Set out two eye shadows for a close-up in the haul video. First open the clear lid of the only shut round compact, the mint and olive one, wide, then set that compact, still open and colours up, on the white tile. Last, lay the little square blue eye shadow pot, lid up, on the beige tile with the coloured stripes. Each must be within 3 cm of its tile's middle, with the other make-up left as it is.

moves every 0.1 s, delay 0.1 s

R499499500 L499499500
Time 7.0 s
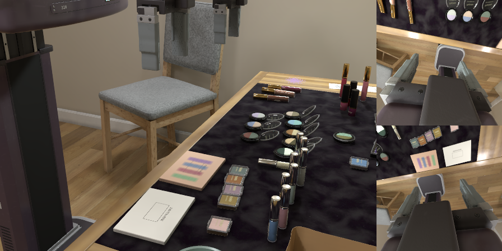C523 R490542417500600500458500409094e447433439 L524552516501600499459500409094e490435529

L506499495499500499500
L518498487499499497494
L529496479498498494500
L537495473497498493493
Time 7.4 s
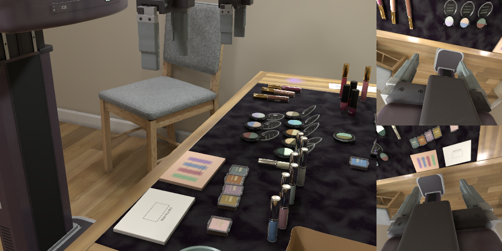C523 R490542417500600500458500409094e447433439 L531551511505600498460500408088e492437527

L541495470497498492500
L541495469497498492496
L541494469497498492500
L541494469497498491497
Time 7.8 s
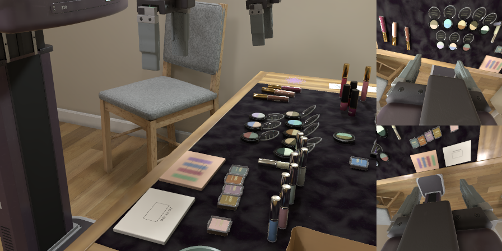C523 R490542417500600500458500409094e447433439 L549549498515599494463501407082e497443522

L542494469496499491500
L542495469496499491497
L542494470497498492500
L542494469497498491497
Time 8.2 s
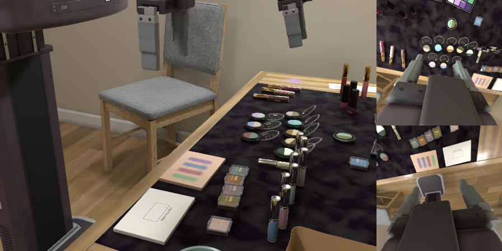C523 R490542417500600500458500409094e447433439 L565548486526596491465501406076e501449517

L542494469496498491500
L542494470496498491500
R499499501 L538494473497498492500
L532495477497498493500
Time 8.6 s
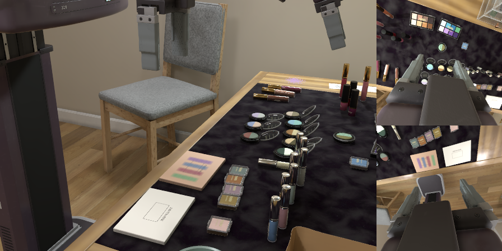C523 R490542417500600500458500409094e447433439 L584545472536592488468500405073e506463511

L521496485498499495500
L508498494499500497497
hold
hold
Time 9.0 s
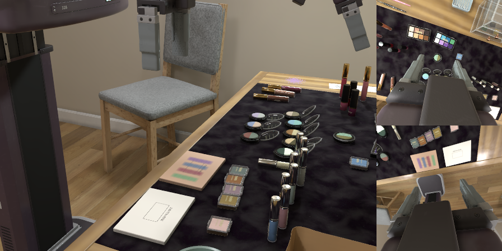C523 R490542417500600500458500409094e447433439 L591544467541590487469500405070e509474508

hold
hold
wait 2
L498498501
L498497502
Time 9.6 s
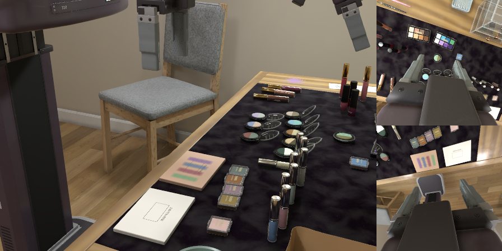C523 R490542417500600500458500409094e447433439 L591544467541590486469500405070e509474508

hold
hold
hold
R499501501 L498501501
R499505501e501507499 L498505501e500507500
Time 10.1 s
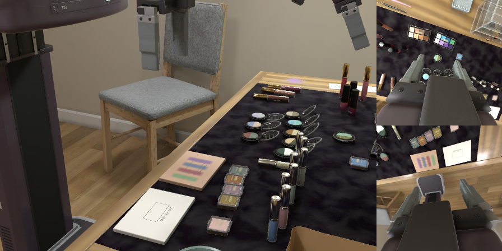C523 R490542417500600500458500409094e447433439 L591544467541590486469500405070e509473509

R499511501e501513500 L499511500e501514500
R499516500e502518499 L499517500e501520499
R500521500e503520498 L499521501e501522500
R499521501e502521499 L499520501e500522500
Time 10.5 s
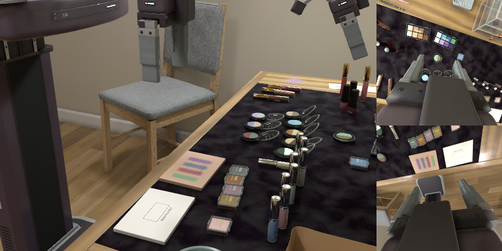C523 R490548417500600500458500409094e447438439 L591550467541590486469500405070e509478508

R499519501e501520499 L499519501e500522500
R499517501e501519500 L498517501e500520500
R499516500e501518500 L498516501e500519500
R499516500e501518500 L499515501e500520500
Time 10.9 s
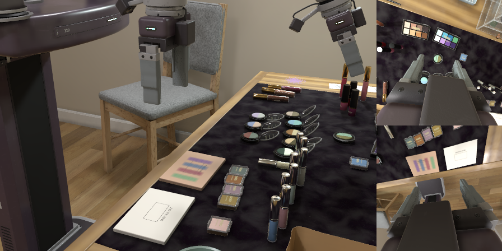C523 R490557418500600500458500409094e448447439 L591559467541590486469500405070e509486508

R499518501e501519499 L499517501e500521500
R499518501e501519500 L499518501e500521500
R499517501e501519500 L499517501e500520500
R499516500e501518500 L499516501e500520500
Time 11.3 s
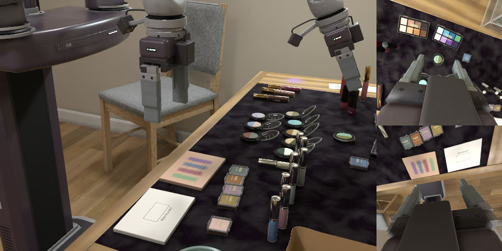C523 R490566418500600500458500409094e448456439 L591568467541590486469500405070e509496508

R499516500e501519499 L498516501e500520500
R499518501e501520500 L499517500e500521500
R500517501e501520500 L499517500e500521500
R500516500e501519500 L499517501e500520500
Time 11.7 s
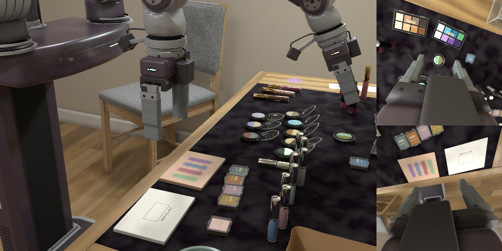C523 R490574418500600500458500409094e448465439 L591576467541590486469500405070e509505508

R499517500e501518499 L499517501e500520500
R499516501e501518499 L499516501e500519500
R499516501e501518500 L498515501e500519500
R499517501e501519500 L499517501e500520500
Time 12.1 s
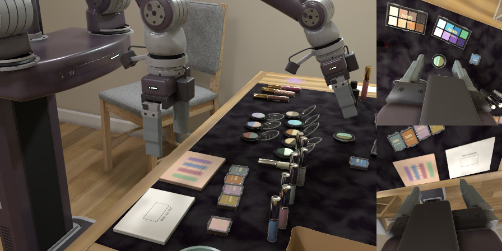C523 R490580418500600500458500409094e448470439 L591583467541590486469500405070e509510508

R499516500e501518500 L499516500e500520500
R500511500e499515500 L499511500e500517500
R499506501e498510501 L499505501e499511500
R499501501 L499500501
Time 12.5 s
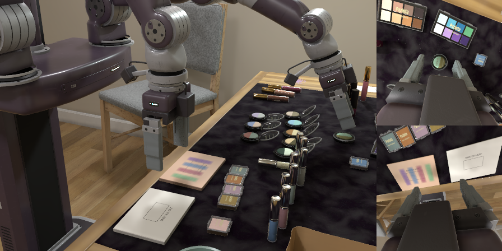C523 R490587417500600500458500409094e447477439 L591589467541590486469500405070e509518508

hold
hold
hold
L499501500500500500495
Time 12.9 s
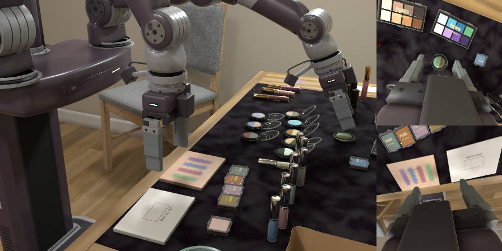C523 R490587418500600500458500409094e447478439 L591589467541590486469500405070e509518508

L497511499
L495522498500499499496
L496523498
L498517499
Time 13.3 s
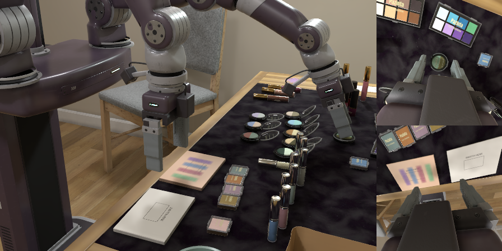C523 R490587418500600500458500409094e447478439 L590596466542590487470500405061e509521508

L499508501
L499502501
hold
L499500501500500500495
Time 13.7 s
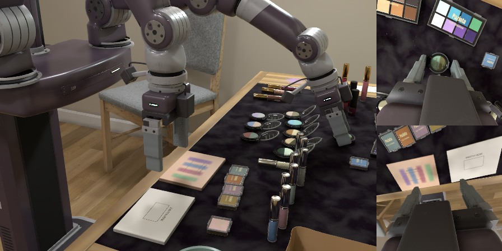C523 R490587418500600500458500409094e447478439 L590599466542590487470500405061e509524507

hold
L499500501500500500495
hold
L499500501500500500495
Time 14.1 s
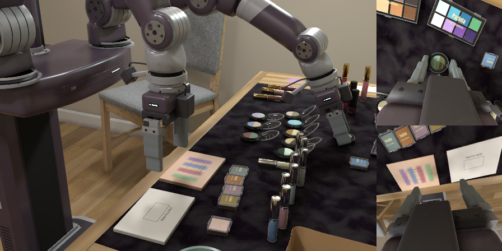C523 R490587417500600500458500409094e447478439 L590599466542590486470500405051e509524507

hold
L499500501500500500495
hold
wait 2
L499490501
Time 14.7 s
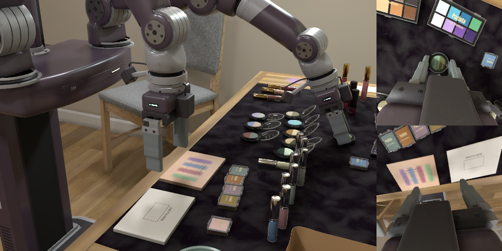C523 R490587417500600500458500409094e447478439 L590599466542590486470499405047e509524507

L498479502
L494464502
L487458502500501500500
L473466500500504500500
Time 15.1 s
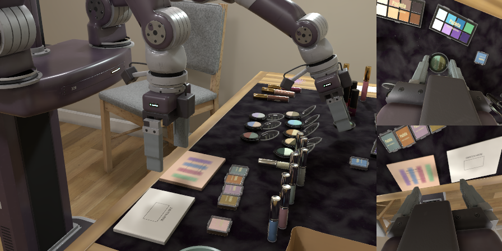C523 R490587418500600500458500409094e447478439 L588588466542590486469500405047e508516508

L459482499501507500500
L451492497501509501500
L449498497500510501500
L448501497500510501500
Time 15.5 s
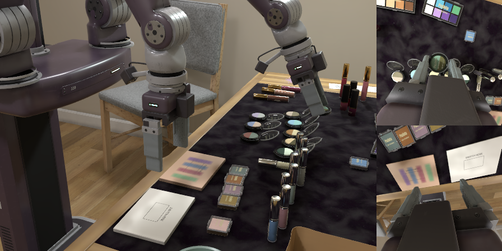C523 R490587417500600500458500409094e447478439 L568582465541589481457500410047e496493510

L448501497500509501500
L448501496500510501500
L448501496500510501500
L448502497500510501500
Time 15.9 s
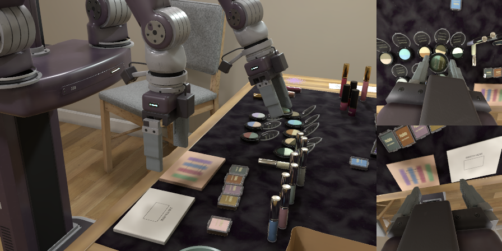C523 R490587418500600500458500409094e447478439 L546582464538589475445500416047e485484511

L448502497500510501500
L448503496501510501500
L449506496501510501500
L455516496500511501500
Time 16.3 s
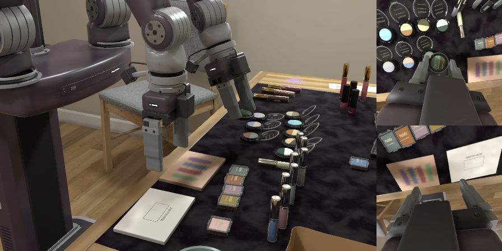C523 R490587417500600500458500409094e447478439 L527584462534590472435501424047e477479511

L464527498500511501500
L478532499499508501500
L491530500499505500500
L497521500500503500500
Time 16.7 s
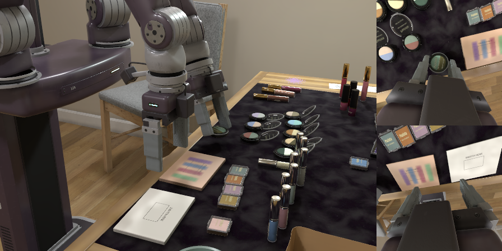C523 R490587417500600500458500409094e447479439 L515597461529590467425500434047e473488511

L499510501
L499504501
hold
hold
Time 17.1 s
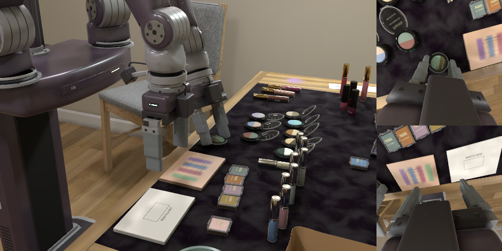C523 R490587418500600500458500409094e447478439 L515599461529590466424500435047e473490510

hold
L499501501500500500519
hold
L499501500
hold
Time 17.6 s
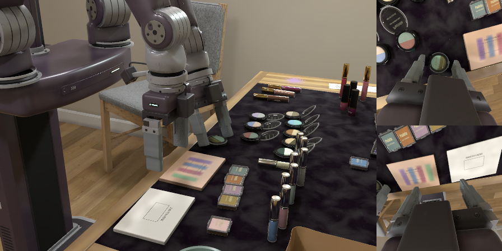C523 R490587418500600500458500409094e447479439 L515599461529590466424500435066e473490510

L500496500499500499500
L500486499497500497500
R501499504500497500500 L501477501495502495512
R505498511500493500500 L502474507493506493500
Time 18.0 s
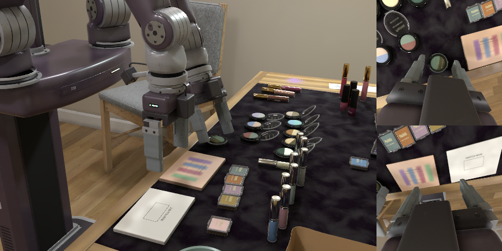C523 R490587417500600500459500409094e447479439 L515595461531588463424500435068e471489512

R509499518500488500495 L504476513494511492500
R512499523500484500500 L504478519496514492500
R514499524500483500497 L503480520499515494500
R514499525500482499500 L502482518501516497500
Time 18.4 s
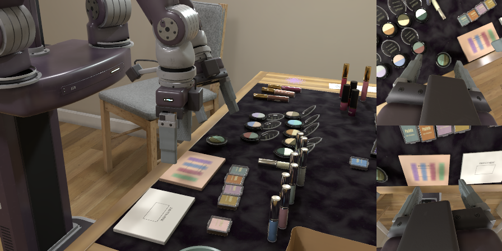C523 R494587426500600500477500403086e449479442 L517585467534581451414505449078e468483522

R513500525500482499497 L501485515502517500503
R513500525500482500500 L500488514503517502500
R513499525501482500500 L499489514503517503500
R513499525501482500500 L499488514502517503500
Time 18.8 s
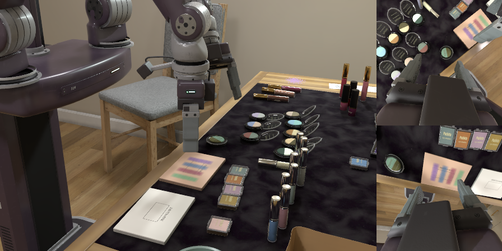C523 R501587437500600499505499400083e453480448 L517579474521582447404507473081e474473525

R513500525500483500495 L499488514500517503500
R513499525500482499500 L500487514497517503500
R513499525501482499497 L500486515495517502500
R513500525501482500500 L500485515493516502500
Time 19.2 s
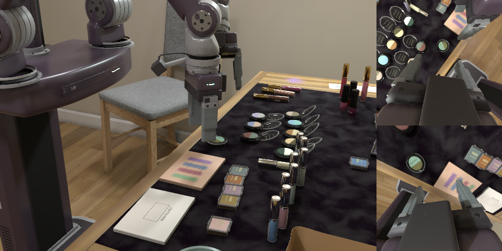C523 R507587449500600500535500406075e457482455 L517572481502581441400503502081e479469531

R512502525500482500497 L501484514490515501500
R512504524500483500500 L501484514488513499500
R511506521501484499500 L502483513487511497500
R508507517501486499500 L502483513486510496500
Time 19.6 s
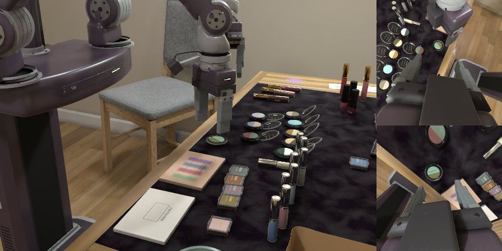C523 R513589459500600500559500419072e461486461 L518565488490570430402507521081e482470538

R504506512500491500500 L502485511486508496500
R501503505500496500500 L502488509488505496500
R499500501500499499497 L501492506491503497500
R498499499500500499497 L500496502
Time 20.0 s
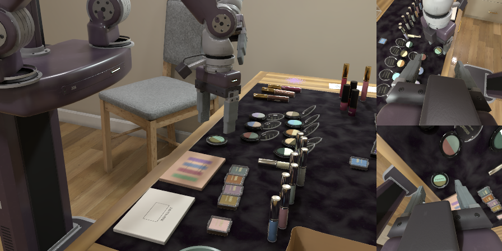C523 R514591463500600499566500424072e462488462 L519560492487559420405516527081e485471543

R499499499
hold
hold
hold
hold
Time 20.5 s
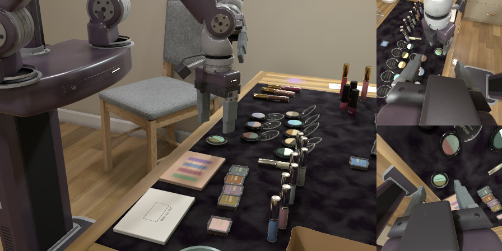C523 R514591462500600499565499424069e462487462 L519560492487557419405517527081e485472543

hold
hold
R498498499 L499499499
L498499498
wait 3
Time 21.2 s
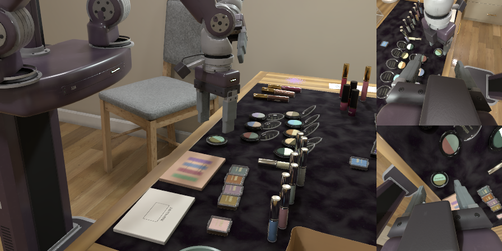C523 R514590462500600499565499424069e462487462 L519560492487557419405517527081e485472543

R501512500500501500495
R502523500501502500500
R501524500501502500495
R500517500
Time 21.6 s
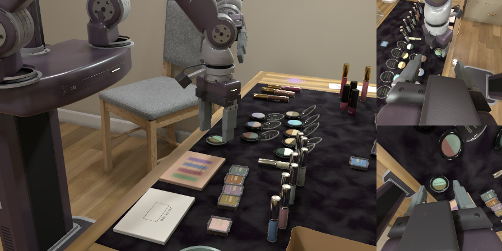C523 R515597462500600500564500423060e464491462 L519560492487557419405517527081e485472543

R498509500 L499499500
hold
hold
R499499500500500500495
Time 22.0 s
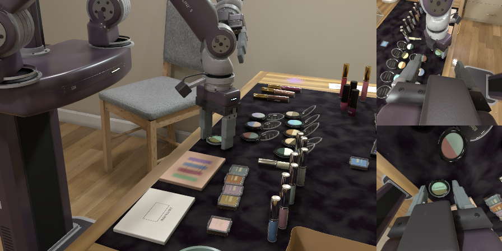C523 R515600462500600500564500423060e466493462 L519560492487557419405517527081e485472543

hold
R499499500500500500495
hold
R499499499500500500495
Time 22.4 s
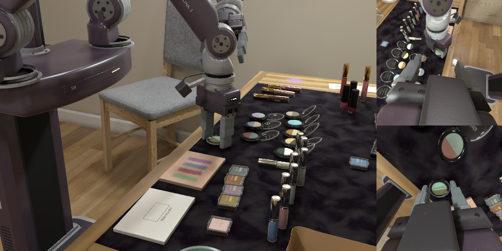C523 R515600462500600500564500423050e466494462 L519560492487557419405517527081e485472543

hold
R499499500500500500495
hold
hold
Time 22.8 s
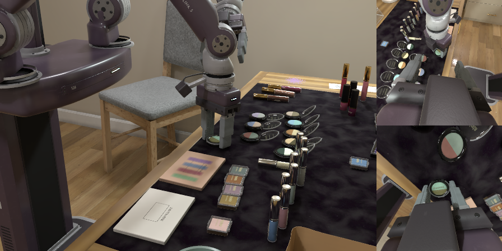C523 R515600462500600500564500423047e466494462 L519560492487557419405517527081e485472543

hold
R499490500
R499482500501501499500
R499480500505507499500
R498482500509512500500
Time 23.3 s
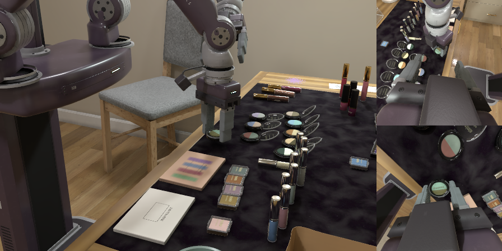C523 R515596463501600502562501422047e465491462 L519560492487557419405517527081e485472543

R498484500511515500500
R498484500512515499500
R497484500512515499500
R496484499512515500500
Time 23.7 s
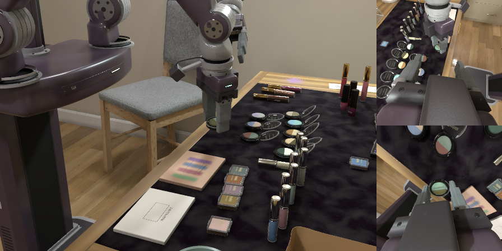C523 R514589463504598518544514411047e461486457 L519560492487557419405517527081e485472543

R496485498512515500500
R496486497511515499500
R495486496511515499500
R494485496511514500500 L498500498
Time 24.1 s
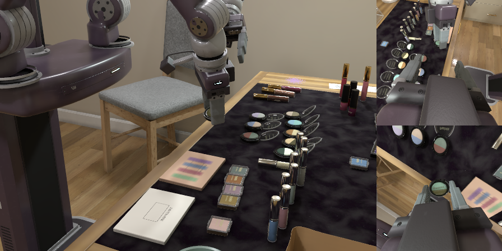C523 R513582461512593534520532407047e455482451 L519560492487557419405517527081e485472543

R494485495512514500500 L495504488501501500500
R494487495512515499500 L491508476
R494487494511515499500 L487511465501500499500
R494486494511514499500 L484513459
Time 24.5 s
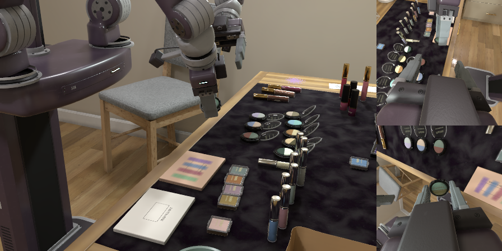C523 R511577460520587545502546411047e451479448 L517563484486558420406517528081e486473540

R495488495510512500500 L485515458
R497490496508510500500 L488516461499499500497
R498495498504506500500 L491517467
L493517473
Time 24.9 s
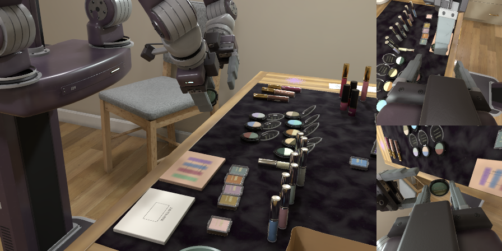C523 R509572457530580552487557419047e446477444 L511571465486558420406517528078e487478526

R499499501 L495515478
L496512483
L498506490
hold
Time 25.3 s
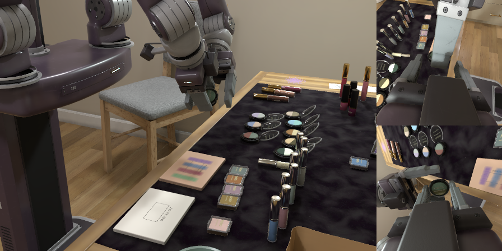C523 R509572457530580552487557419047e446477444 L509576457487558419405517528078e489482520

hold
L499499501
hold
hold
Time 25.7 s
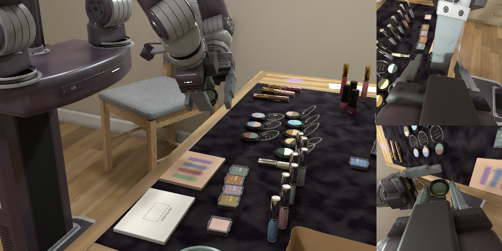C523 R509572457529580552487557419047e446477444 L509576457487558419405517528078e489482520

hold
R499499501 L500499501
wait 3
L500497500500500500492
L501495500
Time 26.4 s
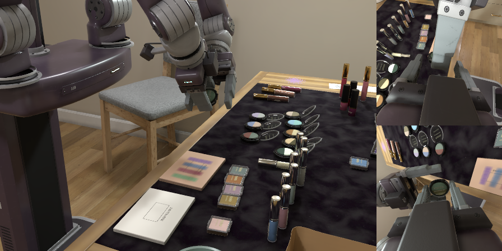C523 R509572458529580552487557419047e446477445 L510576457487558419405517528078e489482521

hold
L500499500499500500492
hold
L499499501500500500492
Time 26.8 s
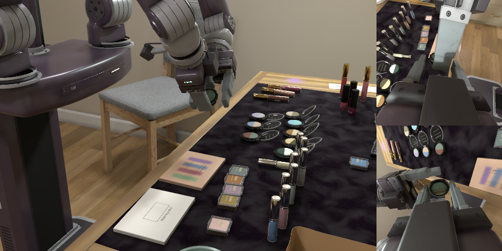C523 R509572458529580552487557419047e446477445 L510575457487557419405517528062e489482521

hold
L499499500500500500492
hold
L500499500500500500492
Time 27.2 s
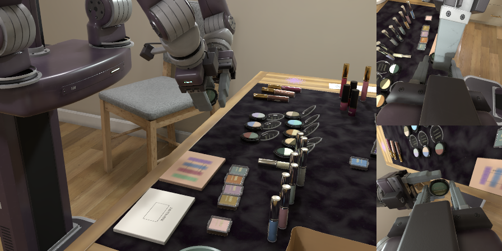C523 R509572457529580552487557419047e446477445 L510575457487557419405517528046e489482521

hold
L499499501500500499492
hold
L499499500500500500500
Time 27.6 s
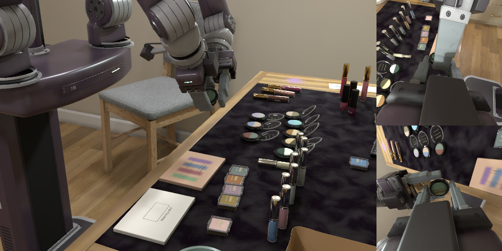C523 R509572458530580552487557419047e446477445 L510575457487557419405518528045e489482521

hold
hold
R499498500500501499507
R499496498500501498500
R499494497500502497500
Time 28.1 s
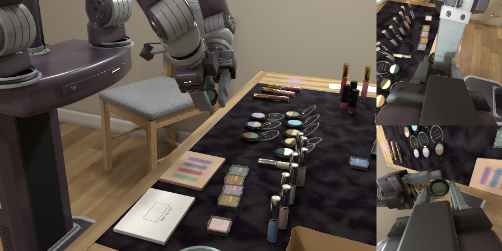C523 R509572457531580552487557419047e446476445 L510575457487557419406518528045e489482521

R500492495499503496500
R502491494499503495500
R504490493499503495507
R506492494499504495500
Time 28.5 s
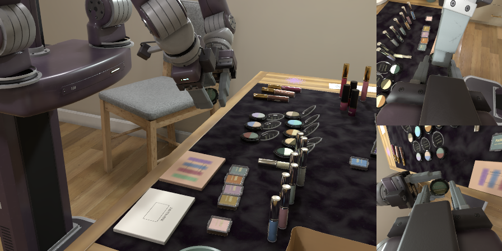C523 R510569456537578550487558419048e443475445 L510575457487557419405518527045e489482521

R507494495499504495500
R507496496499504495500
R508497497499504495500
R508499499499503495500
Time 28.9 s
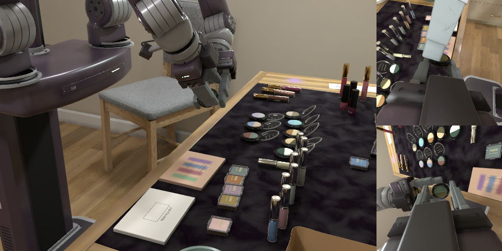C523 R513567453546576546486558419048e441474445 L510575457487557419405517527045e489482521

R508500500499503495500
R507501501499503496500
R505502501499502497500
R503501501500501498500
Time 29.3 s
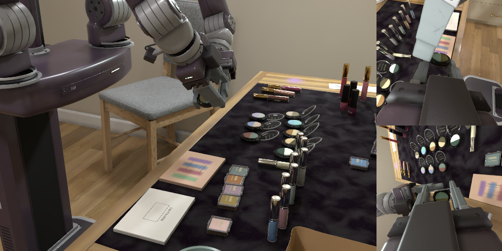C523 R516567453551574544487557419048e441475445 L510575457487558419405517527045e489482521

hold
R499500501
hold
R499500501500500500505 L499499500500500500521
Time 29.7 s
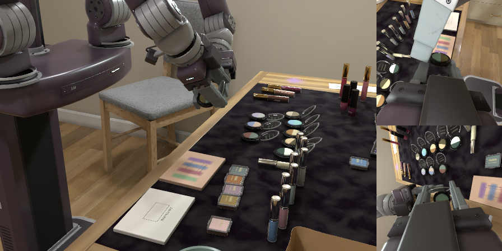C523 R517568453553573543487558419047e442476446 L510575457487558419405517528045e489482521

hold
hold
hold
L500498503499500500504
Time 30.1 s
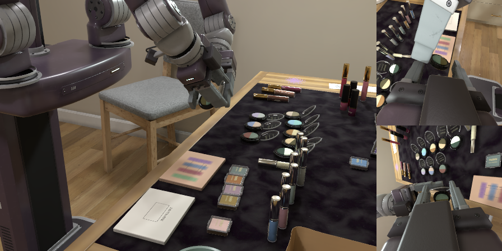C523 R517568453553573543487558419047e442476446 L510575457487558419405517528066e489482521

L501491513
R498500498 L504483523500500500500
R494502487497501503500 L507481528503497500500
R489505474494501507500 L511483527506494500500
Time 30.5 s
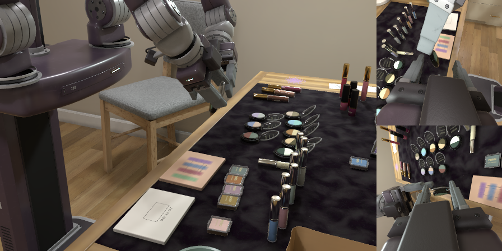C523 R516568451552575542485556418047e442476445 L512570465489558420405517526070e486477527

R484507461493502510500 L515491516509490500500
R481509453491502513500 L517499506511486501500
R480510449490502514500 L517502501510484500500
R480511449489503513500 L517502502509484499500
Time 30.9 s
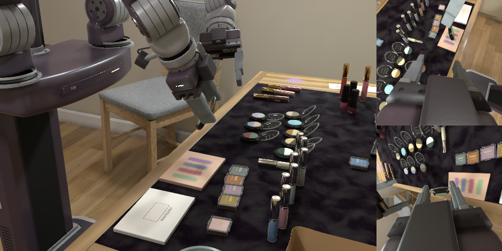C523 R509572434541585533476545414047e442475440 L518568469500568426402514512070e483473529

R480510450489503513500 L517502503507483499500
R480509449489502514500 L517501503505482498500
R479509449489502514500 L517501502504482497500
R479511450489503514500 L517501502503482497500
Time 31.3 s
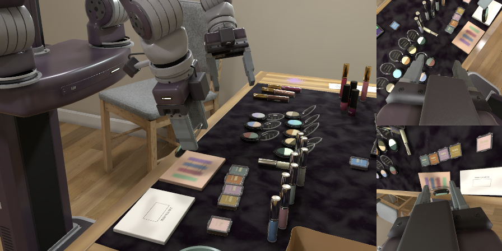C523 R500577409521596517465524409047e444478431 L527569470522574437402516484070e478471527

R480516452489503514500 L516500502501482497500
R482521456489503514500 L516499502499481497500
R488526469491502511500 L516499502498481496500
R493529482494501507500e509511494 L516499502497482496500e487514501
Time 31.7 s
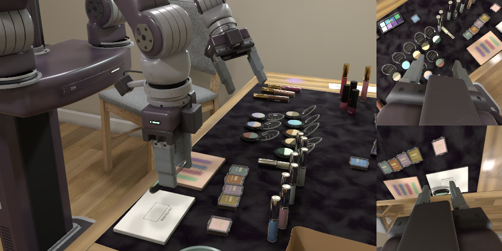C523 R493586391503600503459504409047e449486424 L534569471542572445411519458070e475473526

R498526492496500503500e508507494 L515499502495483496500e486517502
R501520498e507505496 L514499502495483496500e488518502
R502514500e505504497 L512499503495485496500e491515500
R500509500 L509499502495489497500
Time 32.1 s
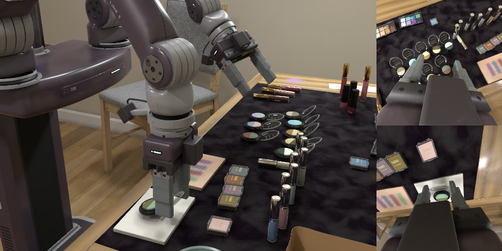C523 R493595389500600500459500409047e453490421 L541569471558566452425519436070e470480526

R500504501 L505499502497493498500
R500501501
L500498501
R499500501
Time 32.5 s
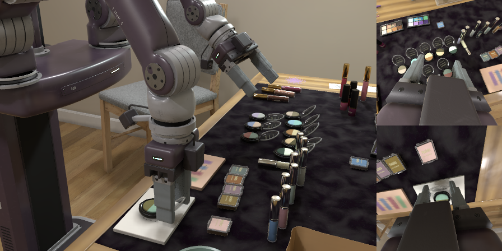C523 R493596389500600500459500409047e454491420 L542569471562564454430518431070e469481526

hold
hold
R499500501500500500517 L510501494499498503495
R499498501 L521503486498495506500
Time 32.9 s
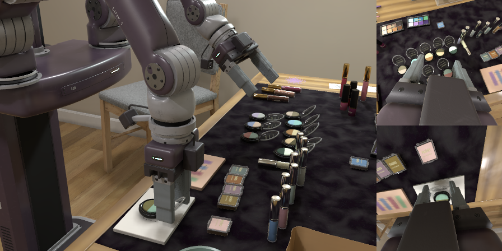C523 R493596389500600500459500409047e454491420 L543569471561564454430518431070e470481526

R500488501 L530505480498493508495
R500475500 L534504477498492509500
R500464500500502499500 L535504476497492510500
R498459500499503498500 L536504476497491509500
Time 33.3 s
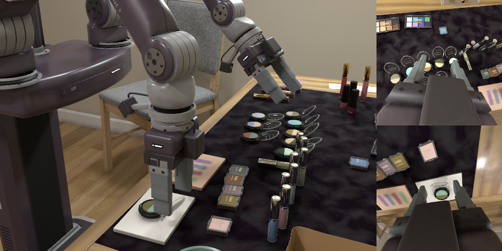C523 R493587389501600499458500409064e451485423 L558572460556572458437505423060e482488517

R489461497498504496500 L536506475498491508500
R479465494498505495500 L535508474498491506500
R471471491498506495500 L532512472499492503500
R466476489497506496500 L529516471501493500500
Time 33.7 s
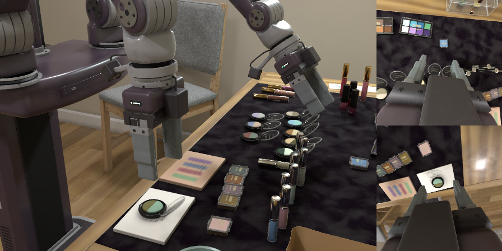C523 R487574387507600496453500412064e443477426 L572575450553576463446497416060e491497510

R469482490498505497500 L528518470502493498500
R475486493499504497500 L527520471501494498500
R485492496 L521523478500496498500
L513523487500498498500
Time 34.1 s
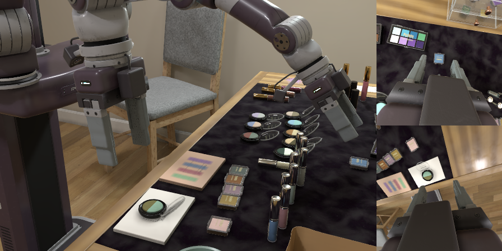C523 R475567382513599493447501415064e431469429 L584586436556577470454500411060e501525497

L506513494
L502504499
hold
hold
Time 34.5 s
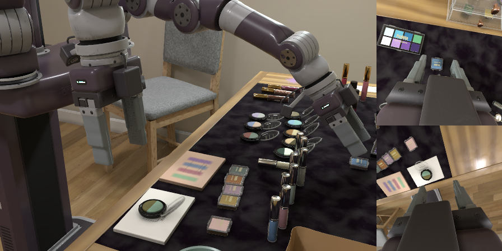C523 R475567382512599493447501415064e431469429 L586589434557577471454500411060e501532496

hold
R500499501499500500500 L499499501
L500504502500499500495
L502514502500498500500
L503520502500498499495
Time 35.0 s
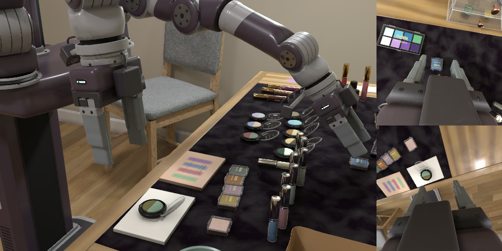C523 R475567382512599492447500415064e431469429 L586590434557577471455500411056e502533496

L501518502500499499495
L499511502
hold
hold
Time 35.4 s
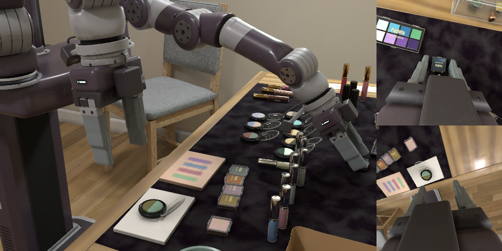C523 R475567382512599492447500415064e431468429 L587598435558576472456501410050e502542496

hold
L499499501499500500495
hold
L499499502500500500495
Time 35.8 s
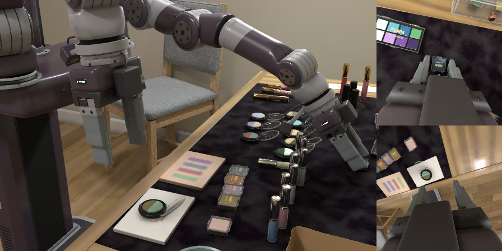C523 R475567382512599492447500415064e431469429 L587598435558576472457500410045e502542496

hold
L499499501500500500495
hold
L499499502500500500495
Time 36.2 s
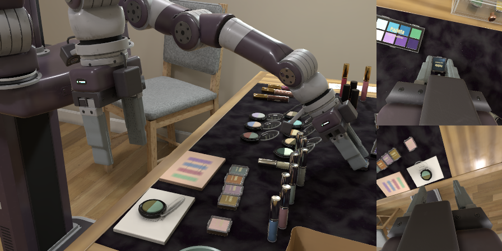C523 R475567382512599492447500415064e431469429 L587598435558576472456500410035e502543496

hold
L499499502500500500495
hold
hold
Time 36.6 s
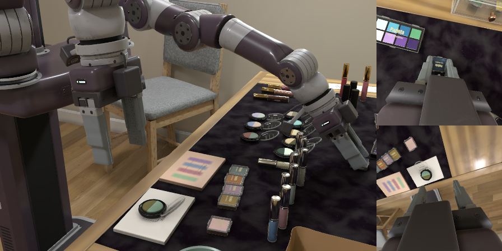C523 R475567382512599492447500415064e431469429 L587598435558576472456500410032e502543496

hold
hold
L498489502500501500500
L498477502500502500500
L495461502500507500500
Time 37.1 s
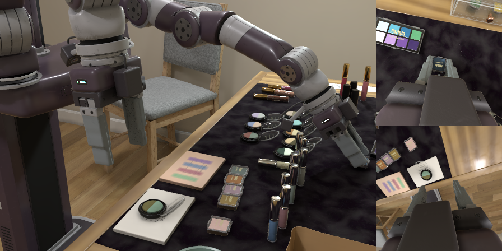C523 R475567382512599492447500415064e431469429 L587595434558576471455500410032e502541496

L491452502500511500500
L483449503500513501500
L475455502500513501500
L463470500500511501500
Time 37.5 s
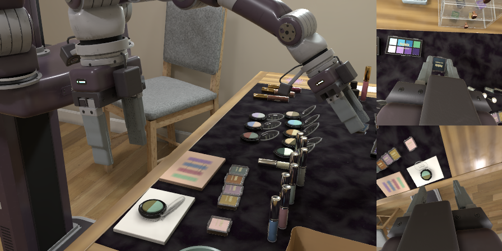C523 R475567382512599492447500415064e431469429 L581574435553576461440500420033e498513501

L452486499500509501500
L446495499501508501500
L445498498501507501500
L445501497500507501500
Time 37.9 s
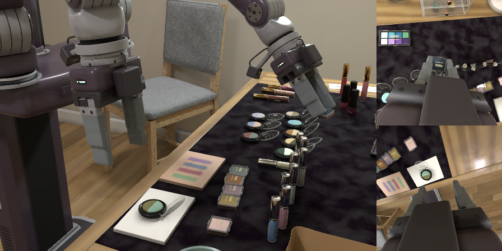C523 R475567382512599492447500415064e431469429 L559570434548576455431501428033e486497504

L446503497500508501500
L445506497501508501500
L446509497501508501500
Re501500500 L446513496500509501500e478496502
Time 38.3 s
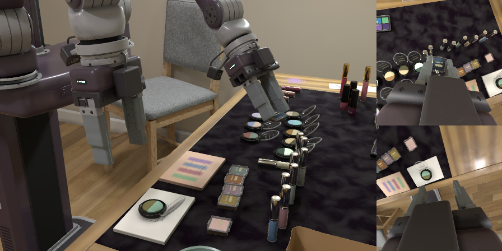C523 R475567382512599492447500415064e431469429 L539572433543576451424501435033e478491505

L446515495500510501500
Re499500500 L446516495500510501500e483495496
Re500501500 L447517495500510501500e486493491
L450523495500509501500e488501488
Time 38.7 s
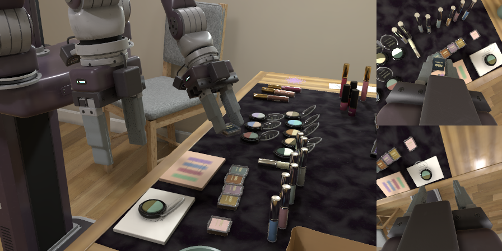C523 R475567382512599492447500415064e431469429 L514580431534576445415501448033e468487505

L457530496500508500500
L472534498500505500500
L486532499
L494523500
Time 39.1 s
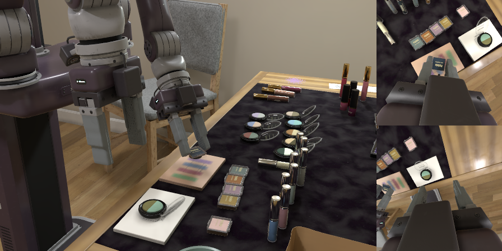C523 R475567382512599492447500415064e431469429 L502592429530577443411501454033e466492501

L498512501
hold
hold
hold
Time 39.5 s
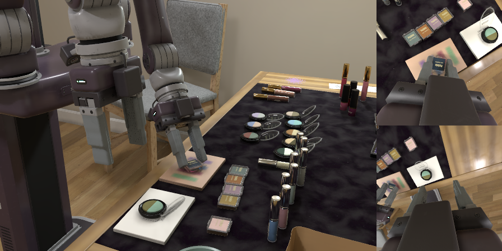C523 R475567382512599492447500415064e431469429 L501596429530576443411500454033e466496498

L500501501500501500524
hold
hold
hold
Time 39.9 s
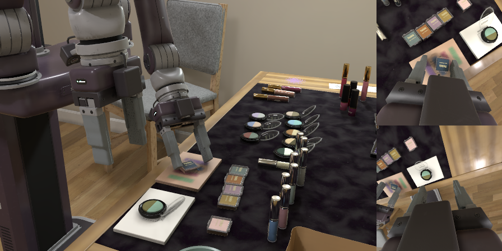C523 R475567382512599492447500415064e431469429 L501597429529576442411500455056e466496498

L499499502
L500488502
L501474503501499500506
L502462508500498500500
L504457513500498500512
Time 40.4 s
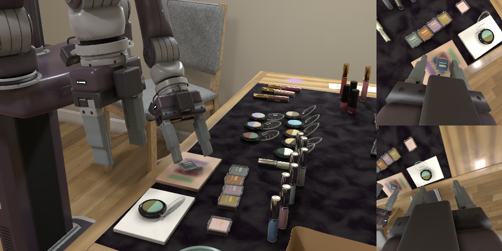C523 R475567382512599492447500415064e431469429 L501589430530576443411500454063e464489503

L507457518500497500500
L508459522500496500507
L508464522501496500500
Re499500500 L507471518501497500500e496479516
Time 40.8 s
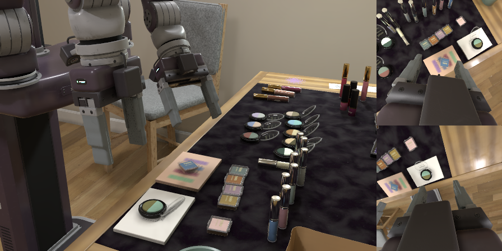C523 R475567382512599492447500415064e431469429 L504571438532576444413500450080e461477514

L504484510500498500500
L502495504
hold
hold
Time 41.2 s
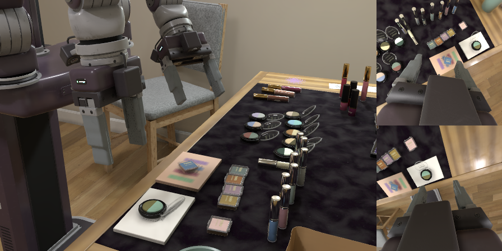C523 R475567382512599492447500415064e431469429 L505566441534576445414500448080e460474516

hold
hold
hold
hold
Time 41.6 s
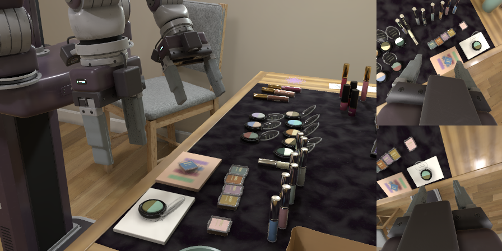C523 R475567382512599492447500415064e431469429 L505566441534576445414500448080e460474516

hold
hold
hold
hold
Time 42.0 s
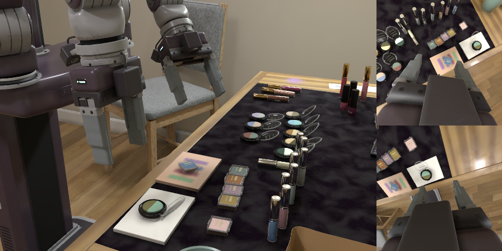C523 R475567382512599492447500415064e431469429 L505566441534576445414500448080e460474516

done
